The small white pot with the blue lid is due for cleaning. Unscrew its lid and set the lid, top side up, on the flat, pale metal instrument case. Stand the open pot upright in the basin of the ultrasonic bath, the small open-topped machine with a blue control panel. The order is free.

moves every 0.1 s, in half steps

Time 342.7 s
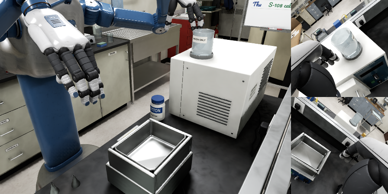C529 R454561380500600500579500438136t521485675i530648677m506649678r482650673l460647646e347568365 L542553520500600501421499562136t521515675i530352677m506351678r482350673l460353646e520563625

R497498500 L496498501
hold
Ri501500500m501500500r500485502l500497502
Ri503500500m502500500r501441491l502469509
Ri503500500m503500500r502417458l509424494
Rr503431425l510414454
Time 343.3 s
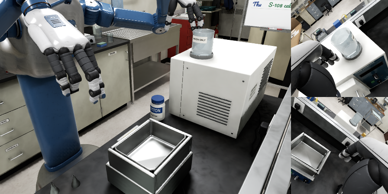C529 R454561380500600500579500438136t521485675i533648677m508649678r484572645l466587649e347568365 L542553520499600501422499562136t521515675i530352677m506351678r482350673l460353646e520563625

Rr502469435l506447436
Rl501487452
Rr501500492l499502479
Ri501498501r501500497l501501492
R502502509t500504501i501493501m500496500e502494499
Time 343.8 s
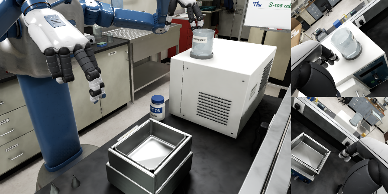C529 R454561380500600500579500438136t521484675i534647677m509649678r486557594l469555586e347568365 L542553520499600501422499562136t521515675i530352677m506351678r482350673l460353646e520563625

R508506519500502500500t500507502i500490501m500493500e500480494
R519516539500506500500t500509501i500490500m500490500e506468492
R532526557500508500500t500510501i500491500m500490500e519456492 L498498501
R547538578499510498500t500511500i500490500m500489500e536444493
R558544595500512497500t500510500i500490500m500489500e557442496
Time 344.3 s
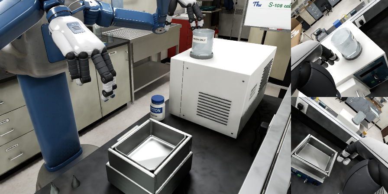C529 R463568394500600499574500433110t522500677i533629678m509633678r486557594l470555585e351558363 L542553520499600501421499562136t521515675i530352677m506351678r482350673l460353646e520563625

R561550603502512499500t500509500i500489500m500489500e576448504
R563552606502512499500t500509500i500491500m500490500e595454514
R563550606502514499500t500509500i500496500m500495500e603456520
R562550605500514497500t500507500i500498500m500495500e607442528
R562550602500512497500t500502500i500499500m500496500e609438536
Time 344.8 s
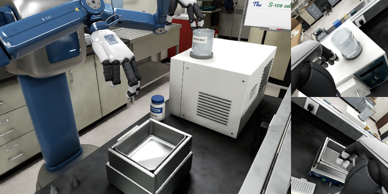C529 R480582421500600500565500424086t522513677i533620678m509621678r486557594l470555585e376544367 L542554520499600501422499562136t521515675i530352677m506351678r482350673l460353646e520563624

R561548603502512499500t500502500e615442547
R561550603502514499500i500498500l500500499e616450557
R562548605502514499500t500510499i500494499m500496499r500501497l500501497e619454570 Le502504493
R563548603500512500500t500500499i500500499m501500500r500501500l500500499e619472580
R563544603499512498500t500498500i500502500m500501500l500500501e615466587
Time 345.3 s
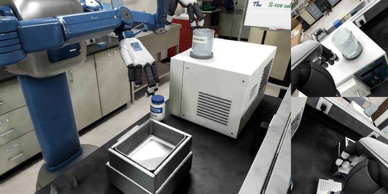C529 R498596448499600500555501416079t522517676i533616677m509618678r486557592l470555584e407531383 L542553520499600501421499562136t521515675i530352677m506351678r482350673l460353646e520563624

R559550602500512497500e606484592 Le500504497
R557546599500512497500e596512592
R548544585500510497500e580534587
R539536569500508497500e560532572 Le500502497
R527532548502506499500
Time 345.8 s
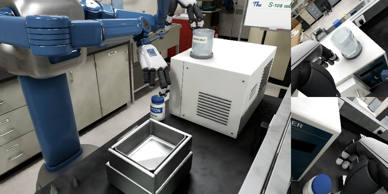C529 R512608471499600500546500411084t521514677i533619678m509619678r486558594l469555585e430533405 L543554520499600501421499562136t521515675i530352677m506351678r482350673l460353646e521564623

R516520528
R503516513500502497500
hold
R497500500
hold
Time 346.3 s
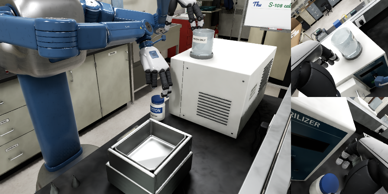C529 R513611473500600500545500411084t521514677i533619678m509619678r486558594l469555585e433536409 L542553520499600501421499562136t521515675i530352677m506351678r482350673l460353646e520563624

hold
hold
R494496500
R493494498
hold
hold
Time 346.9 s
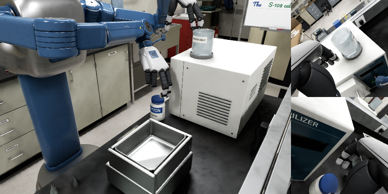C529 R513611473500600500545500411084t521514677i533619678m509619678r486558594l469555585e433535409 L542553520499600501422499562136t521515675i530352677m506351678r482350673l460353646e520563624

hold
R494512502
R493526504
R493542504
R494546502t500501500i500498500m500498500e504522505
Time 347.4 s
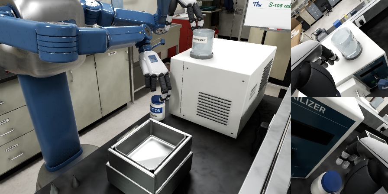C529 R512617474500600500545500411084t521514677i533619678m509619678r486558594l469555585e433539409 L542553520499600501421499562136t521515675i530352677m506351678r482350673l460353646e520563624

R494538502t500505500i500495500m500495500e504520505 Le500504497
R494520500t500508500i500492500m500492500e501512502
R496504498t500510500i500490500m500490500e503506503 Le497494505
Rt500511500i500489500m500489500
Rt500510500i500489500m500489500
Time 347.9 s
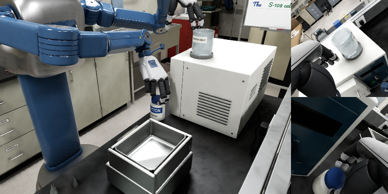C529 R512621474500600500545500411058t522526677i533605678m509605678r486558594l469555585e433541410 L542553520499600501422499562136t521515675i530352677m506351678r482350673l460353646e521563624

Rt500510500i500489500m500489500
Rt500499499i500499500m500498500
Rt501513497i499495498m500496498r500500498l501500498
Rt502528493i498489497m500490496r500500496l501501496
Rt503539490i498483496m500485494
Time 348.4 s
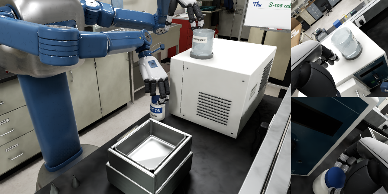C529 R512622474500600500545500411053t522529676i533603678m509602678r486558591l470556582e433541410 L542554520499600501422499562136t521515675i530352677m506351678r482350673l460353646e520563624

Rt503536491i498482496m500484495r499500496l501501496
R497496500t503537490i498480495m500482494r499500496l501501496 L493496501
R497484500r500500496 L484496509497500503500e491490523
R496470498r500501496l500501497 L473498515494500505500e484490540
R489464491500506500500i498480496r500501496l500501497 L464502517486500509500e473498554
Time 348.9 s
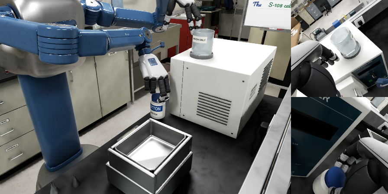C529 R512618473500600500545500410052t522529676i534602678m509601677r486558585l470558577e433540409 L539554521497600498422499562136t521515675i530352677m506351678r482350673l460353646e519561628

R482466481500510500500 L462508514480500514500e467510554
R479470475500514500500r500501496l500501497e492476491 L462508511479500518500e462510561
R480472473500514500500e494458492 L464510510479500518500
R481470471501516502500e495446497 L465510506479500518500
R477472470500516503500r499502499l500501499e492450494 L463512500479502518500
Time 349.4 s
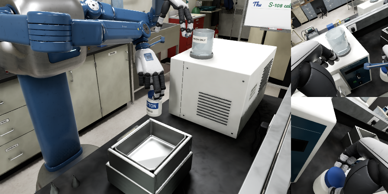C529 R507611467501600500532500405052t522529676i534602678m509601677r486559580l469559573e430531406 L529557523482596479422499563136t521515675i530352677m506351678r482350673l460353646e509563644

R477474470500518503500e492454496 L463512497479504518500e469552519
R477474470498518501500e492466494 L465512496479506518500e477586491
R479478468498518501500e491470495 L465516496480506520500e480612467
R480476467501518502500e491462495 L466516494480504520500e476604465
R474468459501522502500e485458492 L458522488477506522500e466606469
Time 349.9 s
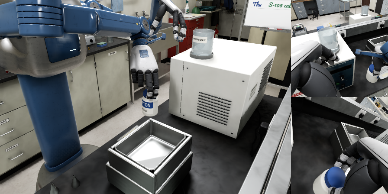C529 R502605459501600501517501401052t522529676i534602678m509601677r485560580l469560573e427520403 L520560520466586461424500566136t521515675i530351677m506351678r482350673l460353646e501584643

R462452446498532501500e476450487 L442532478469512531500e447626461
R456440432498540501500e469436484 L429540468461514538500t500499500i500501500m500501500r500501500l500501500e425646451
R454436426500542503500e464426486 L425548454459514542500t500496501i500504501m500505500r500505500l500503502e410648442
R453436425500544503500e461426488 L423554442461514543500t500493501i500507501m500508500r500508500l500505503e401634442
R456438429500542503500e462430492 L428558430462512542500t500491501i500509501m500510500r500510500l500507504e398602466
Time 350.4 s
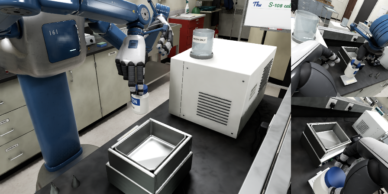C529 R491591441502600500480500402052t522529676i534602678m509601677r485560580l469560573e417503398 L500570508436551442433500574131t522510676i530358678m506357678r482357673l460357648e481619631

R461446438500536503500e466428503 L433562420463504539500t500490500i500510500m500510500r500510500e392588468
R469458450500528503500e472434510 L441566408466496537500t500490500i500510500m500510500r500510500l501506503e390584465
R477470467500520503500e483450514 L452570399469486534500t500496501i500501500m500501500r500505500l501505502
R486480480500512503500e493472511 L467570392472476529500t500484501i500507501m500505500r500504500l500506502
L483568389477464522500t500497500i500502500m500503500l499500500
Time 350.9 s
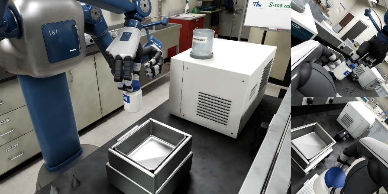C529 R485583432501600501462501408052t522529676i534602678m509601677r485560580l469560573e409488399 L489586482433512427426500568103t522493678i530370679m506368678r482368673l461367652e451642619

L497562390483456514500m500504500r500502500l500501501e381554427
L508552397488454507500t500499500i500500499m500503500e418532449
L511544402491454505500t500502500m500501500e445522453
L502534397494462502500e466522437
R497498500 L488522390497470500500m500499500e482522419
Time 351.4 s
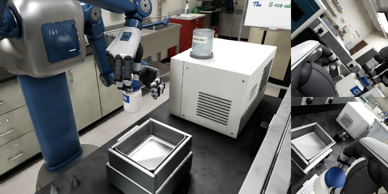C529 R485583432500600500462500408052t522529676i534602678m509601677r485560580l469560573e409488399 L492598454462499408408500538103t521496677i530371678m506371678r482369673l461369654e431651604

L478506393500482500500i500499500e506514420
L473498408e524506435
L475496432e531502453
L480498454i500502500m500502500r500502500l500502501e525500468
L488496473t500497499i500506500m500505500r500505500l500505501e516500476
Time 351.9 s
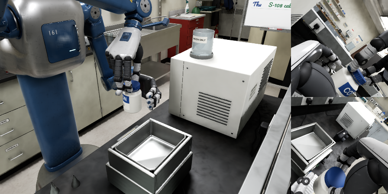C529 R485583431500600500462500408052t522529676i534602678m509601677r485560580l469560573e409488399 L487599435467499406406500533103t521496677i530371678m506371678r482371673l461371654e435653591

L493496485t500494499i500509500m500509500r500508500l500508501
L495498494t500491500i500510500m500510500r500510500l499510500
Lt500490500i500511500m500511500r500511500l499510500
Lt500489500i500511500m500511500r500511500l500510500
Lt500489500i500511500m500511500r500511500l500510500
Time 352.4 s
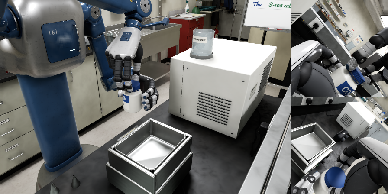C529 R485583431500600500462500408052t522529676i534602678m509601677r485560580l469560573e409488399 L487599433467500406406500533072t522482676i530388678m506388678r482387673l461387655e435653589

Lt500490500i500510500m500510500r500511500l500510500
Rt504537490r500501499 Lt500490500i500499500m500510500r500511500l500510500
Lt500495499i500503499m500501499r500504500l500501500
Lt501480497i500510498m500503498r500502500
L497498500t501466493i500517497m500507497r500504499l500496500
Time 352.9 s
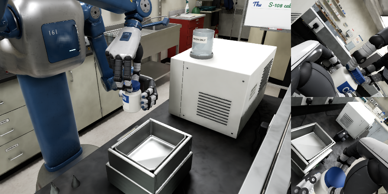C529 R485583431500600500462500408052t522529676i534602678m509601677r486561579l469560572e409488399 L487599433467500406406500533065t522478676i530392678m506392678r482394673l461394655e435653589

Lt502463492i499518497m500509497r500505499
Lt502462491i499521496m500512497l500501500
Li499522496l500503500
L497496500r501506499
R497498503 L496496501
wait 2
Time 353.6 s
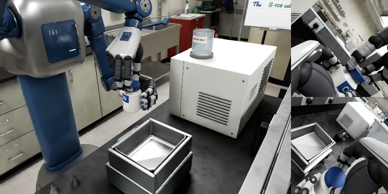C529 R485583431500600500462500408052t523529676i534602678m509601677r486561579l469560572e409488399 L487599433467500406406500533063t522477676i529392678m505393678r482394673l461396655e435653589

R498498501
hold
R498498501500496500500
R498498501499488498500
R498498501499472498500e486478502 Lt500463491
R497498500502452499500e473460502
R498496501502434499500t499537490i498479495m499485495
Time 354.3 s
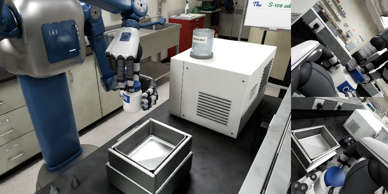C529 R485583431499600500480500402051t529529676i533603678m509599677r486561579l469560572e406483400 L487599433468500405405500532063t523477676i529392678m505393678r482395673l461396655e434653588

R498496501500418497500t494537490m500487496
R499496498500404497500t489537490e425516435
R499496498500394497500t487537490m501489497
R498498501502392496500
R497498500502398496500t499536490m500483494e397536427
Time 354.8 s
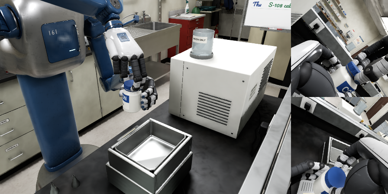C529 R486583431498600500560501420051t518530676i534603678m509602678r486561579l469560572e387485385 L487599433468500405405500532063t522477676i529392678m505393678r482394673l461396655e434653588

R496498501502406496500t504535491i498480495m499481493
R497496503502416496500e417540447
R498498501503424495500t506535491
R500498500503430495500
R499498498505436496500e455534475
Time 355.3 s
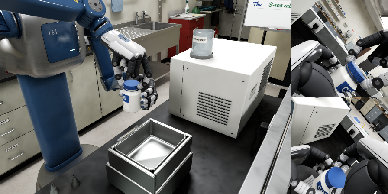C529 R486583432499600498599501484051t519529676i535602678m508602678r486561579l469560572e368494373 L486599433467500405405500533063t521477676i529392678m505393678r482394673l461396655e435653589

R498498501503442497500
R500498503503446497500
R500498503503448497500
R500498503503448497500t505536490i497480495m500482494e498562478
R500498503504448499500e505588475
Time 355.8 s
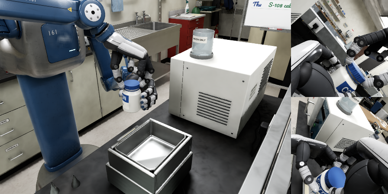C529 R486582432500600499594500535051t520529676i534602678m508601678r486561579l469560572e362502368 L486598433467500405405500533063t521477676i529392678m505393678r482394673l461396655e435653589

R498500501503448500500e513592478
R500502503503446500500
R498500504501440502500
R498500507501436502500
R498500507501434502500
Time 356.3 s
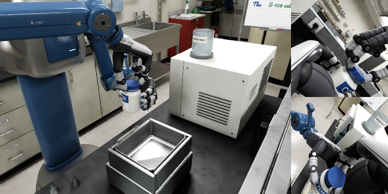C529 R486582431501600499568500574051t521529676i534602678m509601678r486561579l469560572e368520365 L486599433467500405405500533063t521477676i529392678m505393678r482394673l461396655e435653589

R500500506500426503500e572540518
R498500504500416503500
R498500507498406504500e602528537
R497500505498398504500
R498498507495394504500e621502560
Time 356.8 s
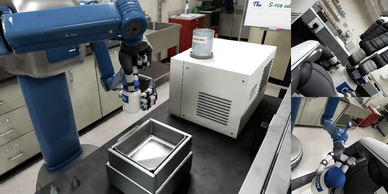C529 R486582432503600502489499599051t522529676i534602678m509601678r486561579l469560572e387529372 L486599433467500405405500533063t520477676i529392678m505393678r482394673l461396655e435653589

R497500505494396505500e612484565
R497498505493398504500e603476567
R495496504493396504500 Lt504462492i500520497m501512498r500507498
R495496504493394504500e585476567
R497496503491400502500e568430566
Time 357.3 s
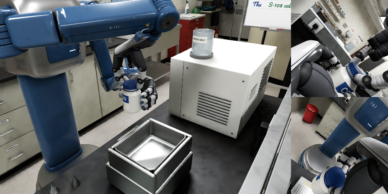C529 R485582432502600504413500549051t522529677i534602678m509600677r486561579l469560572e410526386 L487599433467500405405501533063t518477676i530393678m506392678r482393673l461396655e435653589

R497494503490406501500e548392564 Lt506462492r500507498
R497488500492410499500e536390561
R496486501493416501500e524410553
R496486498496436501500e515442537
R496488498496458501500e511472522
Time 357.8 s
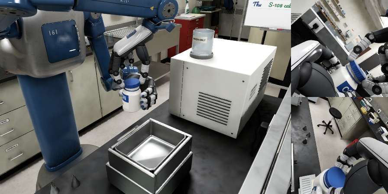C529 R485581432501600502403501475051t522529676i534602678m509600677r486561579l469560572e416503397 L486598434467500406406500533063t522477676i530392678m506393678r482394672l461396655e435653589

R497492497496478501500e509488514
R497496500e508496509
Re508502506
hold
R496494501
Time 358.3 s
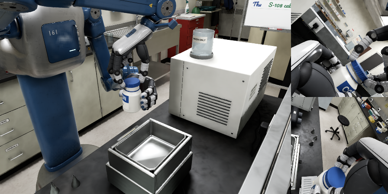C529 R485580432500600500406500466051t522529676i534602678m509600677r486561579l469560572e416500399 L487599433467500406406500533063t522477677i530392678m506393678r482394672l461396655e435653589

R496478501e501486507
R497458500e499468514
R498444501e497456521
R496446501e497456521 L497498503
R496474501500502500500e502478514 L497502513
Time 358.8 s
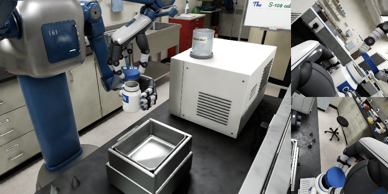C529 R485571432500600500406500466051t522529676i534602678m509600677r486561579l469560572e414491402 L486599433467500406406500533063t522477677i530392678m506393678r482394672l461396655e435653589

R497510500e508506504 L499508527t501463492i500522496m501512497r500505499
R497550497498506501500e516532497 L502522553
R499572496500508500500e518542493 L506530576
R497594497500510500500e518552490 L508540600
R496610498500510500500e522566489 L506542613
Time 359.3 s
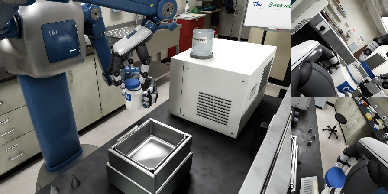C529 R485584431500600500404500472051t522529676i534602678m509600677r486561579l469560572e417497401 L488605449468500405405500532063t522477677i530392678m506393678r482394672l461396655e435649609

R495620497500512500500e522572489 L504540604
R496622495500512497500e521574490 L503532584
R495624494500514497500e518572493 L502524556
R495622494502514499500e517576496 L500514534
R495612494502512499500e517574499 L499506514
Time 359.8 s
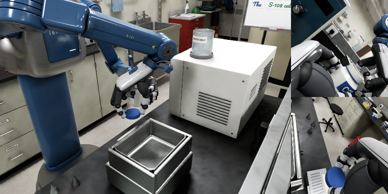C529 R485617430499600500401499483051t522529676i534602678m509600677r486561579l469560572e422516399 L489613469468500405405500532063t522477677i530392678m506393678r482394672l461396655e437637635

R495596497500508497500e517566501
R496570498499506498500e511548504
R496544498e509532505
R496524498
R496512501
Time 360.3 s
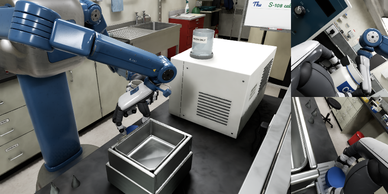C529 R485634430499600500401499488051t522529676i534602678m509600677r486561579l469560572e424527399 L490613469467500406406500533063t522477677i530392678m506393678r482394672l461396655e438636636

hold
hold
hold
hold
hold
R497502500
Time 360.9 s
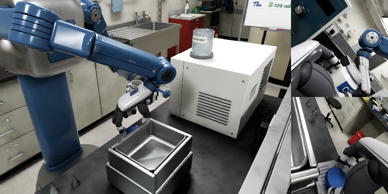C529 R485635430500600500401500488051t522529676i534602678m509600677r486561579l469560572e424527399 L489614469467500406406500533063t522477677i530392678m506393678r482394672l461396655e438636636

R497506500
R497508500
R497508500
R497508500
R497508500
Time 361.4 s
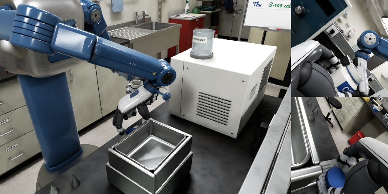C529 R485638430500600500401499488051t522529676i534602678m509600677r486561579l469560572e425529399 L489614469467500406406500533063t522477677i530392678m506393678r482394672l461396655e438636636

R497508500
R497508500
R497498500
hold
R497498500 Lt501462491r501504500
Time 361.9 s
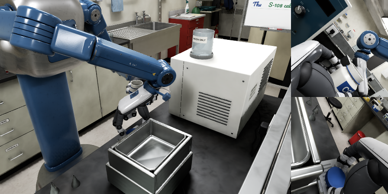C529 R485638430500600500401500488051t522529676i534602678m509600677r486561579l469560572e425530399 L489614469467500406406500533063t522477677i530392678m506393678r482394672l461396655e438636636

hold
hold
hold
Rt501521496i499489498m500491497
Rt500502500i500499500m500499500
R497498500502502499500t500499500i500501500m500501500
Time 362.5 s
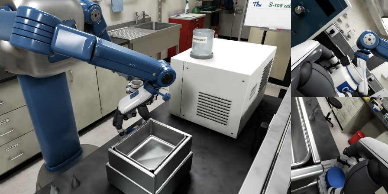C529 R485638430500600500401500488053t522528677i534602678m509601678r486561579l469560572e424530399 L489613469467500406406500533063t521477676i530392678m506393678r483394673l461396655e438636636

hold
R496498498500500500500t500500499i500501500m500501500
R497496500
R497484500t500497500i500505500m500504500
R497468500t500494501i499509500m500510500r500498506l501497504
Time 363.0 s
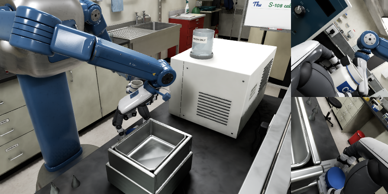C529 R485637430500600500401500489058t522525676i534605678m509604678r486561579l469560572e424529399 L490614469467500406406500533063t521477676i530392678m506393678r483394673l461396655e438636636

R497438500500510500500t500491501i499511500m500512500r500498505l500498504e491470495
R496414501500526500500t500494500i500507500r500497510l500498506e484458490
R498390501502550499500r500499506l500499503e477456482
R500380503502568499500r500500505l502497505e465456474 L496496498
R500372503503578500500r500500503l502498504e457452471 L496492485
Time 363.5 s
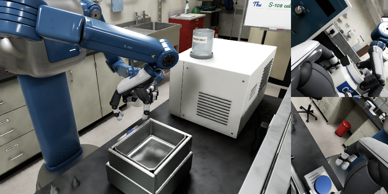C529 R485614430501600499402501521077t522517677i534616678m509615678r486558590l469556580e418518394 L489613469467500406406500533063t521477676i530392678m506393678r483394673l461396655e438636636

R498372504503580500500r500500503l501499504e451448470 L496486470
R500374503503578500500t500501500e449452470 L492474444
R498380501503574500500r500499502l500501502e444452471 L491464421
R498396501504562499500i500499500e451458476 L490454398
R498416501504550499500e457478476 L490450391
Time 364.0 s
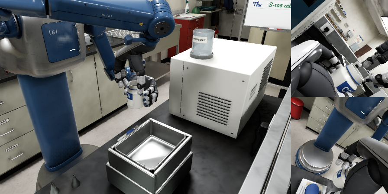C529 R485583431500600499436501577077t522518677i534616678m509615678r486557594l470556584e404503387 L488607453467500406406500533063t521477676i530392678m506393678r483394673l461396655e437647615

R498442501504536499500e471502478 L490454401
R498464501503522500500e480514483 L493464420
R497482503503510500500 L493472445
L494482468
L498490488
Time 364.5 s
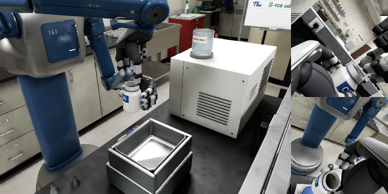C529 R485575431500600500451500587076t522518677i534615678m509615678r486557594l470556584e398503383 L486599433467500406406500533063t521477676i530392678m506393678r483394673l461396655e435652590

Lt503462491i498521495m500512496r500506499
hold
L497498503
hold
hold
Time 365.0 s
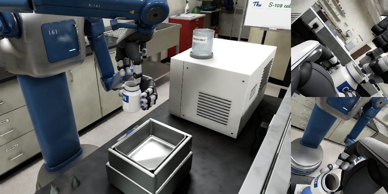C529 R485575432500600501451500587076t522518677i534615678m509615678r486557594l470556584e398503383 L486598433467500406406500533063t522477676i529392678m506393678r482395673l461396655e435653588

R497508503 L498498501
R498520504
R498532504
R498536504t500502500i500498500m500498500e511518501
R497530503t500505500i500495500m500495500
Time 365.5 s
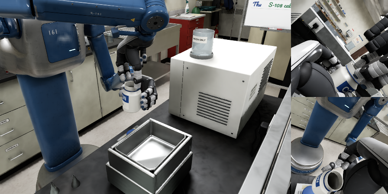C529 R485581432500600501451499587075t522518677i534614678m509615678r486557594l470556584e399506383 L487599433467500406406500533063t522477676i529392678m506393678r482395673l461396655e435653588

R497516503t500508500i500492500m500492500
Rt500510500i500490500m500490500 Lt501462491i500521496r501505499
R498498501t500511500i500489500m500489500
R498498501t500498500i500489500m500489500
Ri500489500m500489500
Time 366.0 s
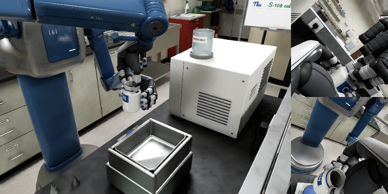C529 R485584432500600501451500587051t522527677i534599678m509600678r486557594l470556584e399507382 L486598433467500406406500533063t522477676i529392678m506393678r483395673l461396655e435653589

Ri500489500m500489500
Rt500507499i499497499m500498499
Rt501523496i498493497m500494496r500501497l501500497
Rt502537492i497487495m500489494r500500496
Rt503538491i498483495m499484494r500500496l501501496 Lt500471495i500516498m500509498r500504499
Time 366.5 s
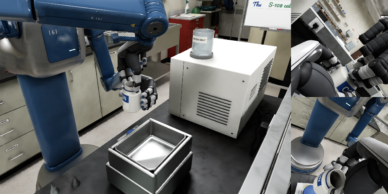C529 R485584432500600501451499587047t522528676i534595678m509596678r486557591l470556582e399507382 L487598433467500406406500533063t522477676i529392678m506393678r483395673l461396655e435653588

Rt503538490i498480494m499481493r500500496l501501496 Lt500490499i500505499m500503499r500501500
Rr500500496 Lt500501500i500499500m500499500r500499500
Rr500501496l500501497 Ll500499500
Rr500501496l500501497 Li500499500m500499500r500499500l500498500
L498498501499500498500t500500499m500499500r500499500
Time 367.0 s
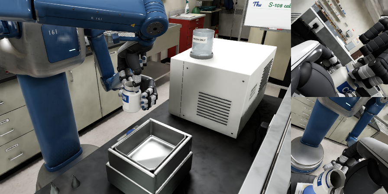C529 R485584432500600501451499587046t522528676i534595678m508596678r486558585l470558577e399507382 L487598433467500406406500533068t522480677i529390678m506391678r482393673l461395655e435653588

Rr499501496l500501497 Lt500502500i500497500m500497500r500497500l500496500
Lt500506500i500493500m500494500r500492500l500491500
Rr500501497l500501497 Lt500508500i500490500m500491500r500489500l500485500
Rr500502498l500501498 Lt499508500i500490500m500490500r500488500l501488500
R497496500499502498500 Lt499508500i500490500m500490500r500489500l501490500
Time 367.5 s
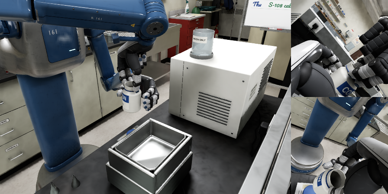C529 R485584432500600501451500587046t521528676i534595678m508596678r486559581l469559573e399507382 L487599433467500406406501533086t522487676i530380678m505382678r482382673l461380655e435653589

R502492490499508498500 L501498510t500509500i500490500m500489500r500489500l501492499
R506484476500518500500r499502499 L504498523501500502500t500507500r500492500l500494499
R513476453501534502500e479522481 L512498542i500497500r500495500l500496499
R519468429500548500500e467522473 L518498558l500497499
R528468406500562500500e460512474 L523498574l500497499
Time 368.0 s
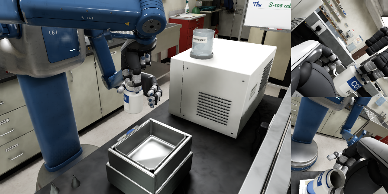C529 R488580423500600500472500596046t521529676i534595678m508596678r485561580l469560572e394509379 L489599441468500405405500532105t521497676i530370678m505371678r482370673l461370654e437651597

R536472391500572497500e458516472 L526498580
R538486384500576497500e460530471 L523498574
R539498381500576497500e462520477 L518498558
R539514381499576498500 L512498539
R535530390497574497500 L508498525
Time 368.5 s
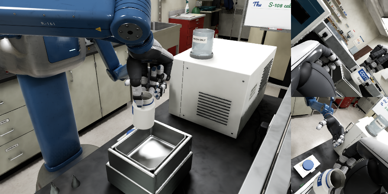C529 R499577393499600501538499592046t521529676i535595678m508596678r485561580l469560572e383512373 L495599458468500405405500532105t521497676i530370678m505371678r482370673l461368653e443645617

R522560421497554497500e480526485 L503498513
R511582457496530495500e490538488
R503578485496512495500e499534493
R500556497
R498528504
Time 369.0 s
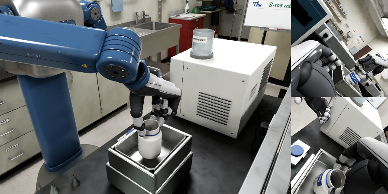C529 R503594381500600501562499578046t521529676i535595678m508596678r485561580l469560572e380519370 L496599459467500405405500533105t521497676i530370678m505371678r482370673l461368653e443644619

R497516505
hold
hold
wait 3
R500496503
hold
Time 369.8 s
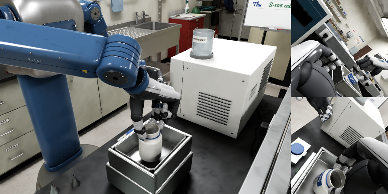C529 R503596381501600500562499579046t521529676i535595678m508596678r485561580l469560572e380520369 L496598459467500405405500533105t521497676i530370678m505371678r482370673l461368653e443644619

hold
R500498503
hold
hold
R497500503t505537490
R497506503
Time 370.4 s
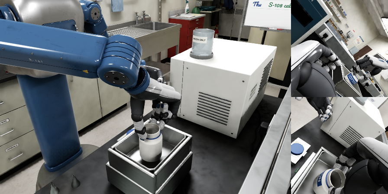C529 R503597381501600500562499579046t522529676i535595678m508596678r485561580l469560572e380520370 L496598459467500405405500533105t521497676i530370678m505371678r482370673l461368653e443644619

R497508503
R498508501
R498506501
R497508503
R497508503
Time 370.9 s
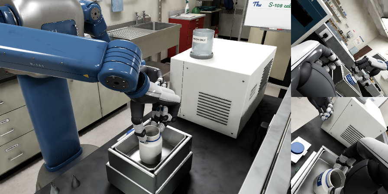C529 R503599381501600500562499579046t522529676i535595678m508596678r485561580l469560572e380521369 L496598459467500405405500533105t521497676i530370678m505371678r482370673l461368653e443644619

R498496501
hold
hold
R497498503
hold
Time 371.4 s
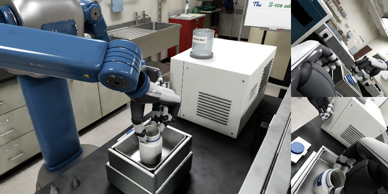C529 R503599381501600500562500579046t522529676i535595678m508596678r485561580l469560572e380522369 L496599459467500406406500533105t521497676i530370678m505371678r482370673l461368653e444644619

hold
Rt503530493i497484496m500485495
R498498501t501512498i499494498m500494498
R498498501500502500500t500499500i501500500m499500500
Ri500501500m500501500
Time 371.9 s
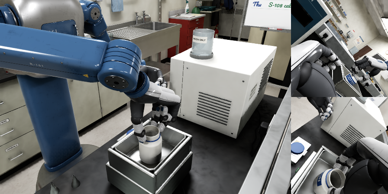C529 R503599381500600500563499578049t522526676i535596678m508597678r485561580l469560572e380522369 L496598459467500405405500533105t521497676i530370678m505371678r482370673l461368653e443644619

hold
R498496501t500501500i500501500m500501500
R497484503500498500500t500498500i500502500m500502500
R495468504t500495500i500508500m500508500r500499502l500499502
R491440505t500492500i499512500m500512500r500500505l501497507e501474504
R481418511t500492500i499513500m500513500r500498505l501498505e491464502
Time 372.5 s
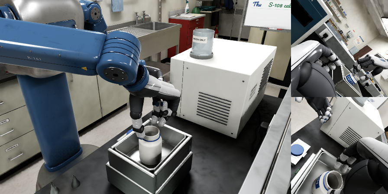C529 R503593382501600500562499579063t522521676i534605678m508605678r485560582l469558575e379519369 L496599459467500406406500533105t521497676i530370678m505371678r482370673l461368653e444644619

R462402524t500494500i499510500m500510500r501495506l501498507e466456497
R443406535t500497500r501497506l501499506e452454493
R437426537t499500500r500498505e447460493
R440452535t500502500e450476493
R454476526t500502500r500500503l500500502e466490494
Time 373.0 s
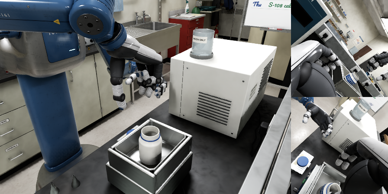C529 R490573389501600499562500579077t521517676i534615678m508615678r486556591l470556583e364507367 L495598459467500406406500533105t521497676i530370678m505371678r482370673l461368653e444643619

R470488517t500501500e482498497
R486494509r500501502e499504498
Re506504500
Rr500500501
R498498504
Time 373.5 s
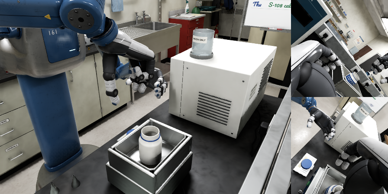C529 R486571391501600500562500579076t522518676i534615678m508615678r486557593l469556585e361506367 L496599459467500406406500533105t521497676i530370678m505371678r482370673l461368653e444644619

hold
hold
hold
hold
R498498501
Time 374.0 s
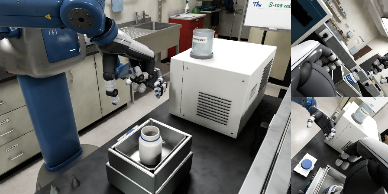C529 R486571391500600500562500579076t522518676i534615678m508615678r486557594l469556585e361506367 L496599459467500406406500533105t521497676i530370678m505371678r482370673l461368653e444644619

hold
hold
hold
hold
hold
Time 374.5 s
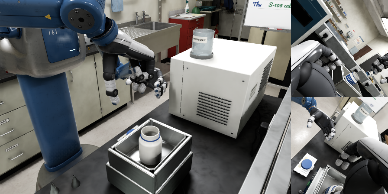C529 R486571391500600500562500579076t522518676i534615678m508615678r486557594l469556585e361506367 L496599459467500406406500533105t521497676i530370678m505371678r482370673l461368653e444644619

done
